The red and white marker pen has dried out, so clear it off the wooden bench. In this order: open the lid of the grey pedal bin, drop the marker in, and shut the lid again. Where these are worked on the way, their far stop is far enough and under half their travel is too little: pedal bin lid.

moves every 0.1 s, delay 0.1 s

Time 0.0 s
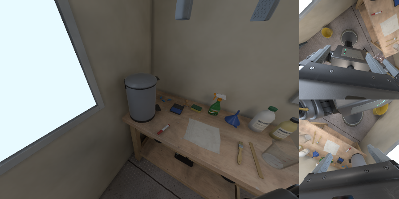C536 R525499292500600500403500477110e587470276 L467488286500600500597500523110e420467240

hold
R499500500498499503500
R498500501495498507500e508508516
R497499504492498513500e513513524
R496498510488499517500e515516526
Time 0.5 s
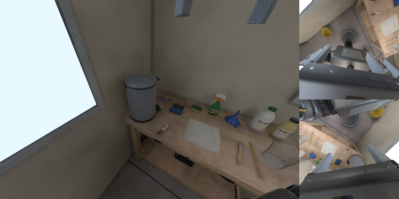C536 R524499292494600496403493475110e589472279 L467488286500600500597500523110e420467241

R495497519485501519500e515517527
R494496527483503520500
R493497533482507519500
R493499537481510517500e510521527
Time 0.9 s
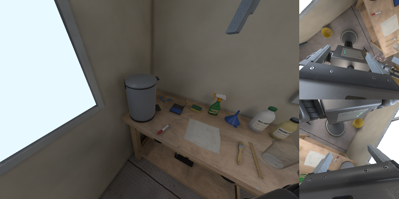C536 R522498300466591475409462483110e594479290 L467488286500600500597500523110e420467240

R493501540479513514500e510522526
R495503540479514511500
R496505540478515509500
R497507539478516507500
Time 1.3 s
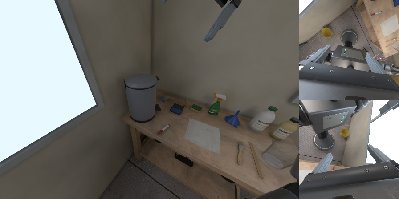C536 R519498317444572459418445514110e598489302 L467488286500600500597500523110e420467240

R497510537478516504500
R498512535478516502497
R498514533477516501500
R500516531477517500492
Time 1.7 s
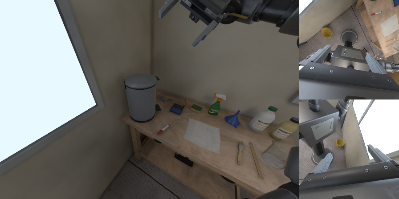C536 R518503332431554453428451549109e601499312 L467488286500600500597500523110e420467240

R500518529477516499500
R501519528477516499494
R501521527477516498500
R501521526477516497493
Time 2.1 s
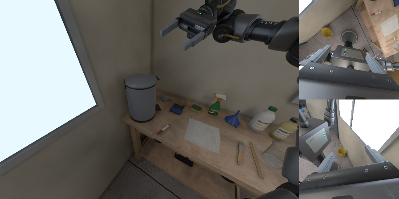C536 R518511345420539454443474578096e605507316 L467488286500600500597500523110e420467240

R501522525477515497500
R501524524477515497491
R502526523477515497500e513515500
R502527522477515496492e516516499
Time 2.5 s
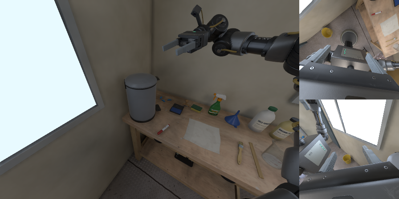C536 R519520355413529461461505592080e609514318 L467488286500600500597500523110e420467240

R502528521477515496500e517518498
R502528520478516497492e516518498
R503529520477516497500e516520498
R503529521477516498491e515521499
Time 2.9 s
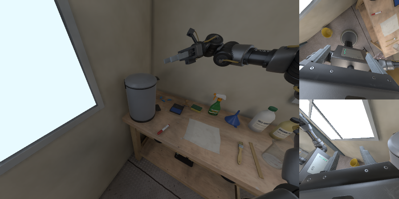C536 R520532364406522472482538591064e615521318 L467488286500600500597500523110e420467240

R503530521478516498500e513519499
R504531521478517498492e512520498
R504531520477517499500e511521498
R503531520478517500493
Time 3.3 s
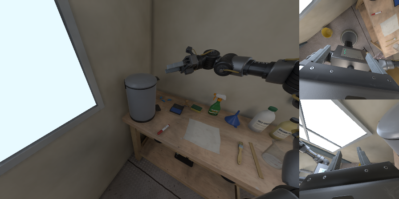C536 R521545373402518488503566575047e620530317 L467488286500600500597500523110e420466240

R503532521478518501500
R504532522479519502494
R505532523480520503500
R505532524481520504497
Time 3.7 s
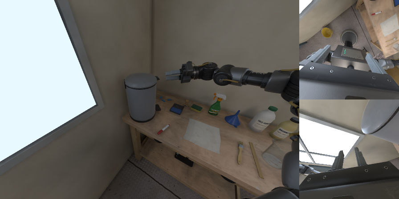C536 R523558382402515509517586548034e624537317 L467488286500600500597500523110e420467240

R505531525482520505500
R505531526483521506500
R504530527485523508500e499515504
R503529528487524509500
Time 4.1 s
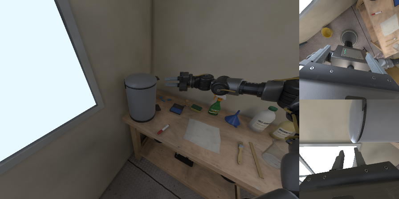C536 R525571392407513534520596518031e626545317 L467488286500600500597500523110e420467240

R503527529489524510500
R504524530492524511500
R504520531497525512500
R503516530502525513500
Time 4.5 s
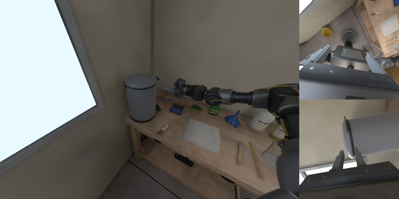C536 R526582405422507562508600499031e623553320 L467488286500600500597500523110e420467240

R502511527506524511500
R501506521508520509500
R500501514509515506500e478520513
R499499508508511504500
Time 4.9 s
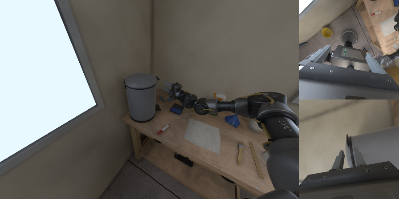C536 R528586415444491583494600506031e616565326 L467488286500600500597500523110e420467240

R499497505505507502500
hold
R500499500501501500500
R500500499
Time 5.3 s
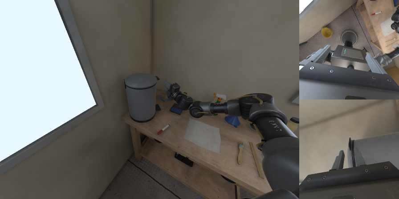C536 R527585417452485586492599513031e610569329 L467488286500600500597500523110e420467240

hold
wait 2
R499499500
R499499500
hold
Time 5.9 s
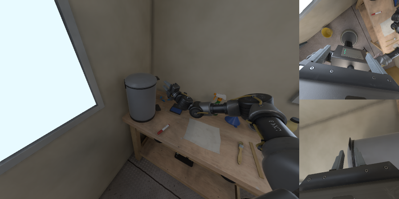C536 R527585417452485586492599513031e610569329 L467488286500600500597500523110e420467240

hold
R496498507
R491497514
R488496519
R486496520
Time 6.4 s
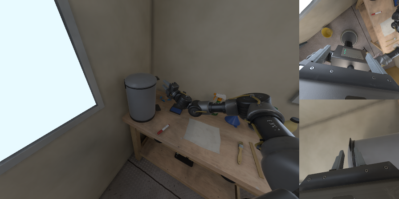C536 R525585420452485586492599513031e608569330 L467488286500600500597500523110e420467241

R487496520
R489496518
R492497514
R495497510500500499500
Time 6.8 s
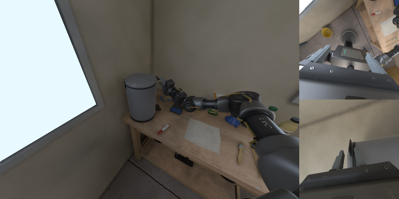C536 R520583428452485586492599513031e601569333 L467488286500600500597500523110e420467240

R497491505501501496500e496489503
R498482501502501493500
R497471499502501488500
R496463499503501485500
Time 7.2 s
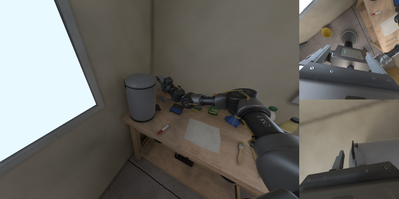C536 R518580430451486586497599515031e599565335 L467488286500600500597500523110e420467240

R492456499504502483500
R488456498504502481500e498457499
R483455497504502481500e493455499
R481457497505502481500e488457499
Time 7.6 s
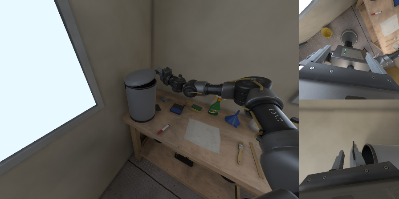C536 R515564430451493587521596519031e600551334 L467488286500600500597500523110e420467240

R478459496505502481500
R475459496505502480500
R473462496505502481500
R470462496506502481500
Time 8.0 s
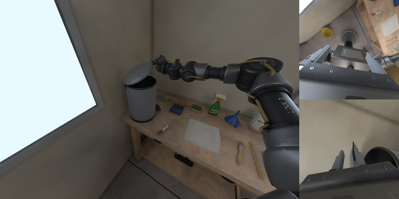C536 R507547429453501588547585525031e594534334 L467488286500600500597500523110e420467240

R468466495506501481500
R465469495506501481500e462466495
R463472495506501481500
R461474495506501481500
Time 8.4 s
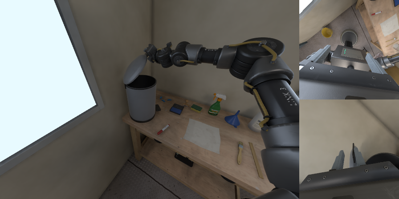C536 R494532427455506589569566530031e580520333 L467488286500600500597500523110e420467240

R459478494506500481500
R458480494506500481500
R458485494506500481500
R456486493506500481500
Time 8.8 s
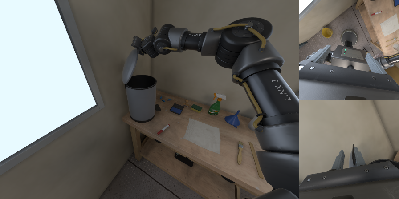C536 R478523425458510590584542535031e562511330 L467488286500600500597500523110e420467240

R455490493505500481500e444491485
R455492493505499482500e443495483
R460496493505499483500e449501485
R466500494504500485500
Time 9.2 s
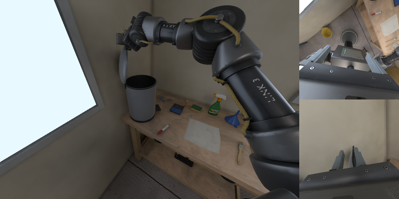C536 R459518423460514591591515538031e539507324 L467488286500600500597500523110e420467240

R475502496502500489500
R483502498501500493500
R492501499501500496500
hold
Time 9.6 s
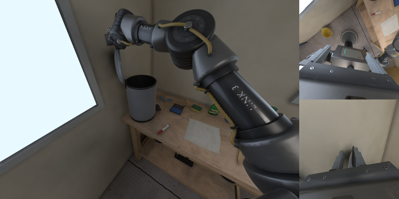C536 R448518421463517591592498538031e524510320 L467488286500600500597500523110e420467240

hold
R501499500
hold
R502500495499500500500
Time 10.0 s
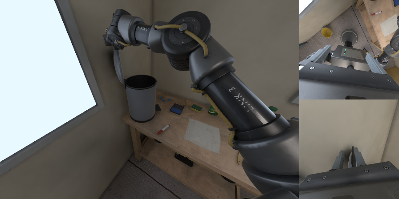C536 R447518421463517591592496538031e522510319 L467488286500600500597500523110e420467240

R507500486496501500500
R516500476493504501500
R525503468490506501500
R532510466488507501500
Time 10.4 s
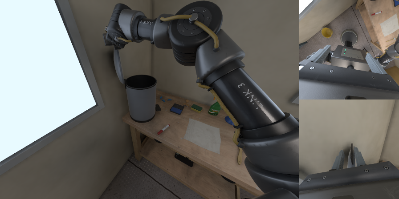C536 R450519416465521591593498536031e527505318 L467488286500600500597500523110e420467240

R537519469485508502500
R539529474484509502500e525487499
R538537479484510502500e521493501
R537543483484511502500
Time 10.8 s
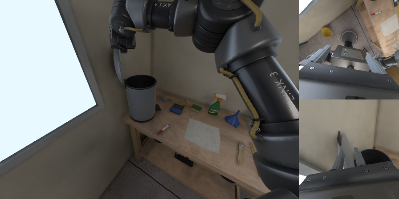C536 R464526403474537589596507526031e538497317 L467488286500600500597500523110e420467241

R534546486484511503500
R532548488485511503504
R531550490486512502500
R529551491487512502505
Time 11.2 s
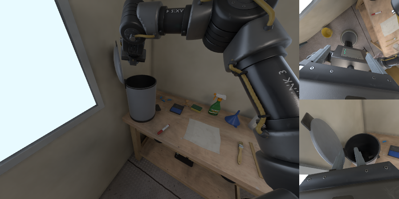C536 R479544396485555582599514509031e546499320 L467488286500600500597500523110e420467240

R527552491487511502500e508514512
R526553491488511502504e507513511
R524552491489511502500e505514511
R523552491489511502505e504515510
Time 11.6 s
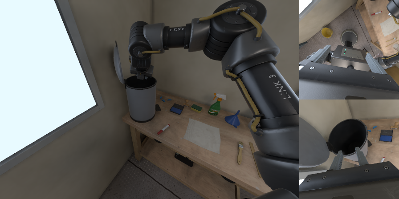C536 R490565393495568573598518490040e550505325 L467488286500600500597500523110e420467240

R523551490489511502500e504518511
R522551489490511502505e505522513
R522551489490511502500e504523513
R523552488490511501503e503522511
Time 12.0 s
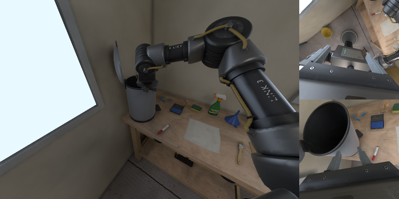C536 R500586389504578562594518472050e552512330 L467488286500600500597500523110e420467240

R523551488490512501500e503523511
R521550488491512501500e504526512
R522551487491512501500e505529512
R521551486491511501500
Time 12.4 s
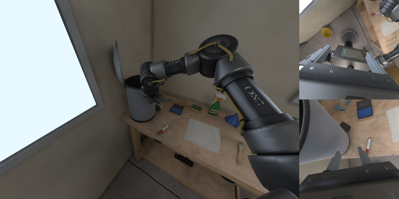C536 R509608384512586550588515454053e553522335 L467488286500600500597500523110e420467240

R521549486491511501500
R522549486491512500504
R521549486491512500500
R519546488491512500500
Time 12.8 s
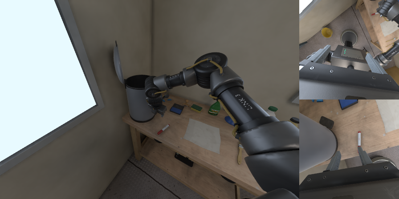C536 R518629378518592536579509439053e556535340 L467488286500600500597500523110e420467240

R516541491493510500497
R512533495495508500500
R508525499496505501500e499516502
R505516500497503501500
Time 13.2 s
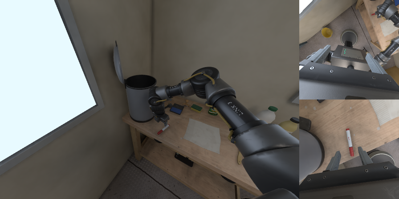C536 R525646374522595523568502427054e557548342 L467488286500600500597500523110e420467240

R502507500
hold
hold
hold
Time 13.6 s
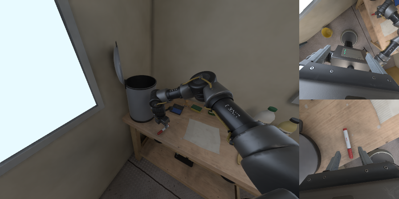C536 R526651374522596520566500425054e557551342 L467489286500600500597500523110e420467240

R502509502
R503519505
R505527507
R505529508
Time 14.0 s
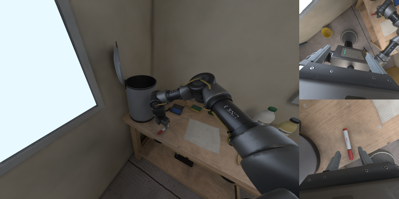C536 R527655376522595520566500425054e557554342 L467489286500600500597500523110e420467240

R506529507
R505525506e502525499
R505519504e504521499
R504514503
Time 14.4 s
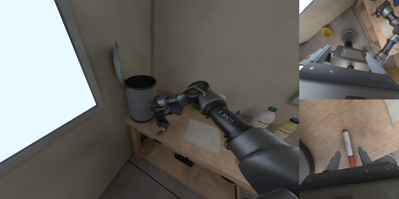C536 R529667378522596520567500425054e556564342 L467489286500600500597500523110e420467240

R502507502
hold
hold
R500500499500500500460
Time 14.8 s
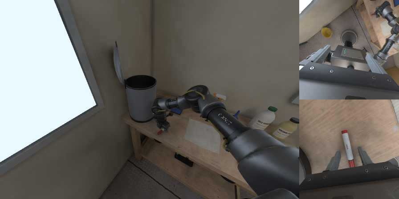C536 R530670379522596520567500425054e556567342 L467488286500600500597500523110e420467240

R500500500500500500460
R500500500500500500460
R500500500500500500465
hold
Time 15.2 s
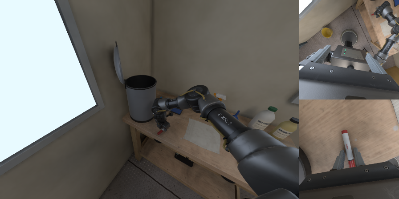C536 R530670379522596520567500425021e556567342 L467488286500600500597500523110e420467240

hold
R500499500
R500491500
R500481500
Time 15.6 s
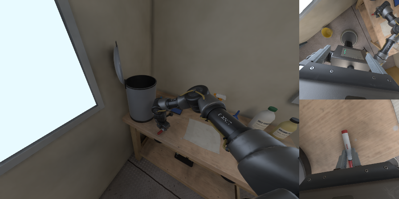C536 R530670379522595520567500425015e557567342 L467488286500600500597500523110e420467240

R500471500
R499466499
R499468499
R500475499
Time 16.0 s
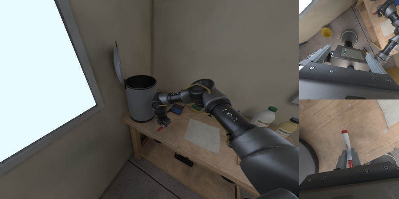C536 R529658379522595520567500425015e559560342 L467488286500600500597500523110e420467240

R500486500
hold
hold
hold
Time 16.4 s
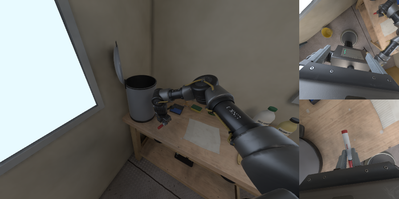C536 R529653379522596520567500425015e560555342 L467488286500600500597500523110e420467240

hold
R501500499
hold
hold
hold
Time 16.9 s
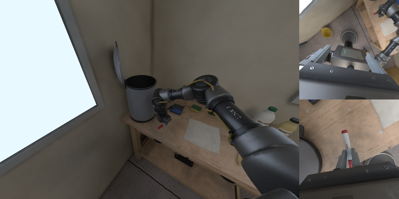C536 R530653379522595520567500425015e560555342 L467488286500600500597500523110e420467240

R500489502501499500500
R500477504502497500500
R500465507502496500500
R500458509502495501500e507469497
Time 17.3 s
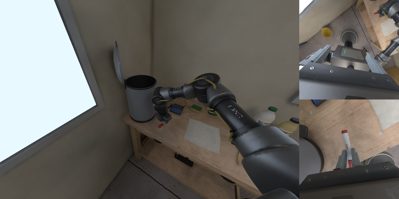C536 R530649380522595522568501427015e562552342 L467488286500600500597500523110e420467240

R499451512503495501500
R498450514504494501500
R495448516504493501500e502462492
R493448517504492501500e497459490
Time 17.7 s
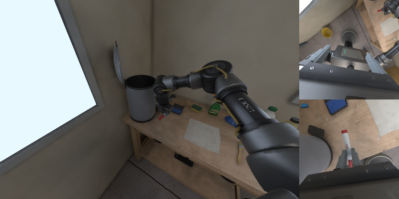C536 R529629385519594527573505432015e565539341 L467488286500600500597500523110e420467240

R491448517504492501500e496463489
R489449517504492501500
R486449517504491501500
R484449517505490500500
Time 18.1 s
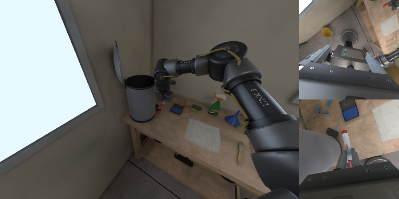C536 R526608392514593534581510442015e564524336 L467488286500600500597500523110e420467240

R481451518505490500500
R477454518506490501500
R472455520507489501500
R469459521507488500500
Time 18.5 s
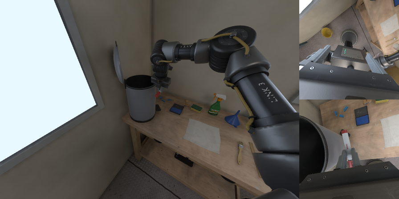C536 R518587399507590542588514455015e559515332 L467488286500600500597500523110e420467240

R465466524507487500500
R461475527508486500500
R458488530510486499500
R456501533510486499500
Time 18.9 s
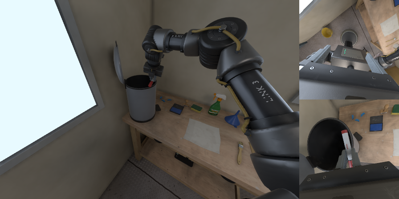C536 R504573409498586551595518473015e548512330 L467488286500600500597500523110e420467241

R459517534510487498500
R465526532510488498500
R475532527508490498500
R484531521507493499500
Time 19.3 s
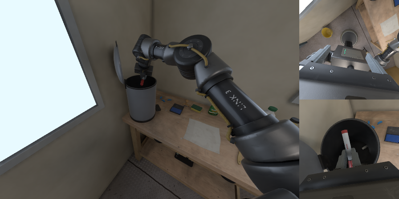C536 R487577422490578561598517494015e532523331 L467488286500600500597500523110e420467240

R492526515505495499500
R496520509504497500500
R499511504502498500500
hold
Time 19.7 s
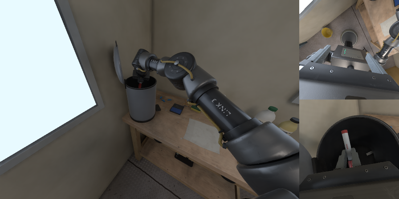C536 R482588429486574566599515504015e528533333 L467488286500600500597500523110e420467240

hold
hold
hold
R500501500500500500531
hold
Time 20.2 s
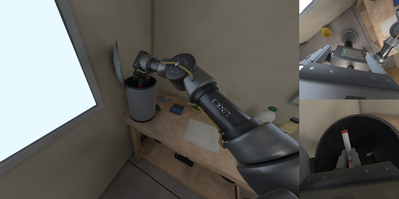C536 R482589429486574566599515505015e529533333 L467488286500600500597500523110e420467240

hold
hold
hold
hold
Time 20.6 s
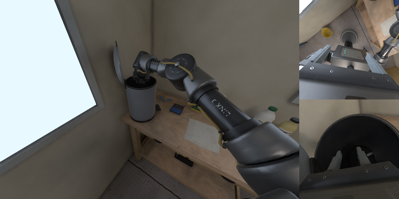C536 R482589429486573566599515505046e529534333 L467488286500600500597500523110e420467240

R500494498501500500500
R500484495502499500500
R498472491504498499500
R495463488505498499500
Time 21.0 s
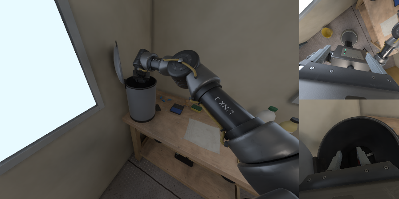C536 R482585428485572568599515506046e531531333 L467488286500600500597500523110e420467240

R492456486507497499503
R488451486509495499500
R488448486511494499493
R489447487512493499500
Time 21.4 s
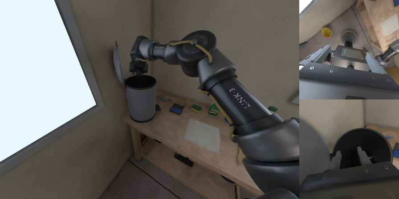C536 R478566423482564575598512513049e535518330 L467488286500600500597500523110e420467240

R489447486514492500485
R488448484515492500500
R486449483515492500497
R483450482514492500500
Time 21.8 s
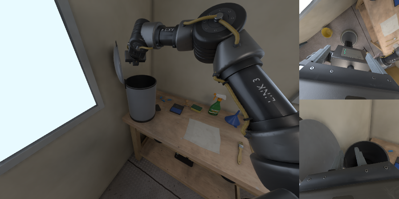C536 R473545416474548584596508526031e541506325 L467488286500600500597500523110e420467240

R479453482513493500500
R475455482513494501500
R473460484511495501500
R474466488509496501500
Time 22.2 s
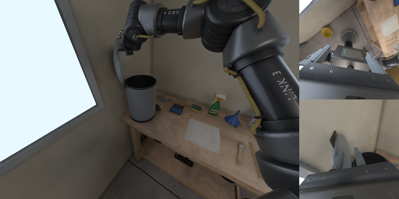C536 R464525409465531588593502536031e543498319 L467488286500600500597500523110e420467240

R477474493508496501500
R482483499507497501500
R489491502505498501500
hold
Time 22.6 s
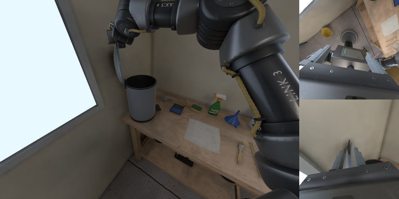C536 R455515407461522589592499540031e538496316 L467488286500600500597500523110e420467241

R500499501
hold
hold
R497502507500496501500
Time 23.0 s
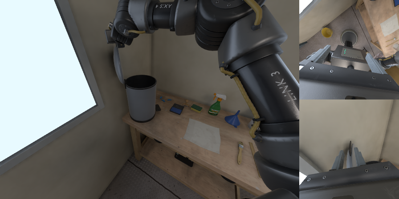C536 R455515407460520590591499541031e537496316 L467488286500600500597500523110e420467240

R494505515500492502500
R494507521500491502500
R493508521500492501500
R494506517
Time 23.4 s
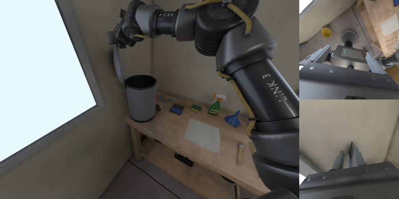C536 R452517413451520585587501549031e539500320 L467488286500600500597500523110e420467240

R495503511500498501500
R502500506499500504500
R512499504498501507500
R525500506497501511500e528499507
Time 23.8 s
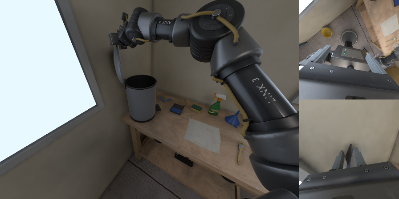C536 R452518418449519584586505551031e539505323 L467488286500600500597500523110e420467240

R535502509496501514500
R541505511496502516500
R542508511495502517500
R541511511495502518500
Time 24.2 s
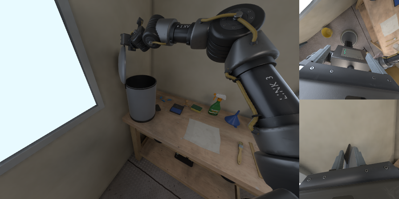C536 R466520421448513584584525548032e552506327 L467488286500600500597500523110e420467240

R540513512494503518500
R538516511494503517500e537518508
R538519511494503517500e536520507
R537522510494503517500e534523506
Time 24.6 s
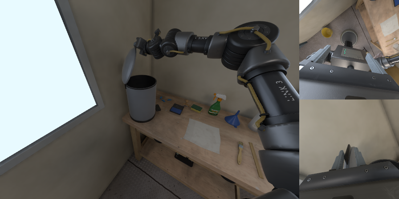C536 R483525426449506586576549542031e570513331 L467488286500600500597500523110e420467240

R536524509494503517500e532525506
R534526508494502517500e529526505
R531528508494502517500
R529531507493503517500
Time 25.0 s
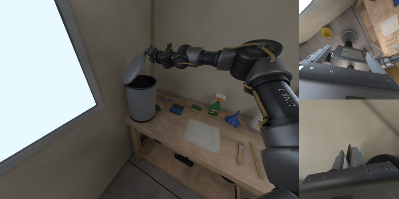C536 R497536429451502587563570534031e583523333 L467488286500600500597500523110e420467240

R527533506493502517500
R525535506493502517500
R523537506493502517500
R520538505493502517500e511530502
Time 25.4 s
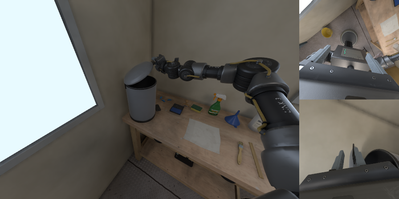C536 R509550432454499589544587524032e593536335 L467488286500600500597500523110e420467240

R518540505493501517500e510530501
R514540504493501517500e505531502
R512541503493501517500e505533501
R509538501494501516500e501531501 Le500500500
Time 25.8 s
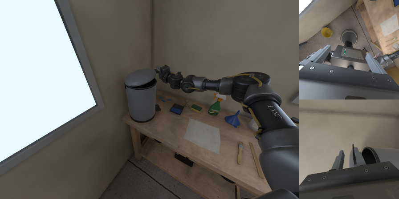C536 R516567434456498590521597513032e597549335 L467488286500600500597500523110e420467240

R506533501495500514500
R503526501497500511500
R501523500497500508500
R500515500498500506500
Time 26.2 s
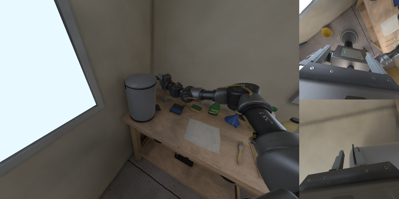C536 R518580435457496590503600506032e597561336 L467488286500600500597500523110e420467240

R499509499499500504500
R499506499
hold
hold
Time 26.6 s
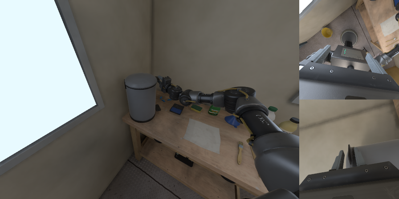C536 R518584435457495590498600505031e596565336 L467488286500600500597500523110e420467240

hold
R509500490
R518501479
R528501468e535495484
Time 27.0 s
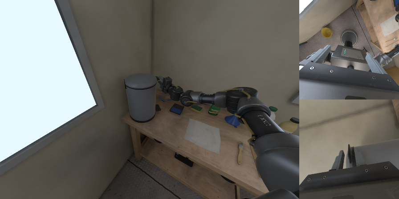C536 R521584432457495590498600505031e598565335 L467488286500600500597500523110e420467240

R533501462500500501540e539495480
R531500465500500501540
R524501473500500500540
R512501486500500500540
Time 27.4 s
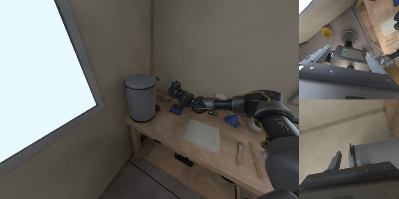C536 R532585418458495590498600504056e612564328 L467489286500600500597500523110e419467240

R503501495500500500527
R499501500
hold
hold
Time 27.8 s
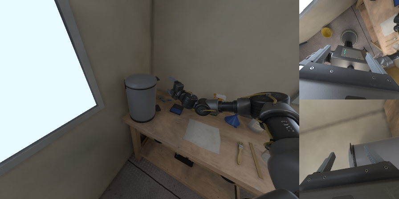C536 R535585416458495591498600504090e617564325 L467489286500600500597500523110e420467240

hold
hold
hold
R499500500
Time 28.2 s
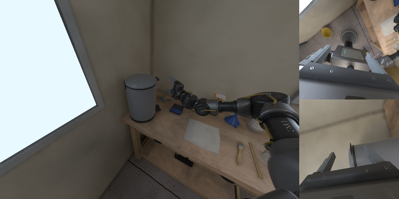C536 R535585416458495591498600504090e617565325 L467489286500600500597500523110e420467240

hold
hold
hold
hold
hold
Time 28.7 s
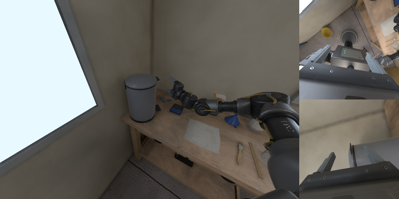C536 R535585416458495591498600504090e617565325 L467489286500600500597500523110e420467240

hold
hold
hold
hold
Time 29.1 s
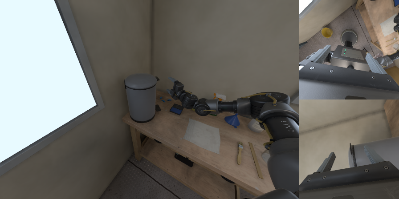C536 R535585416458495591498600504090e617565325 L467489286500600500597500523110e420467240

hold
hold
hold
hold
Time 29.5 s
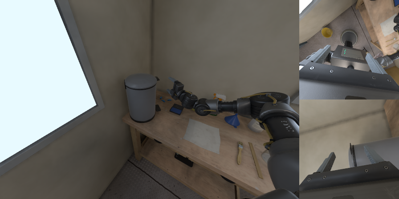C536 R535585416458495591498600504090e617565325 L467489286500600500597500523110e420467240

done
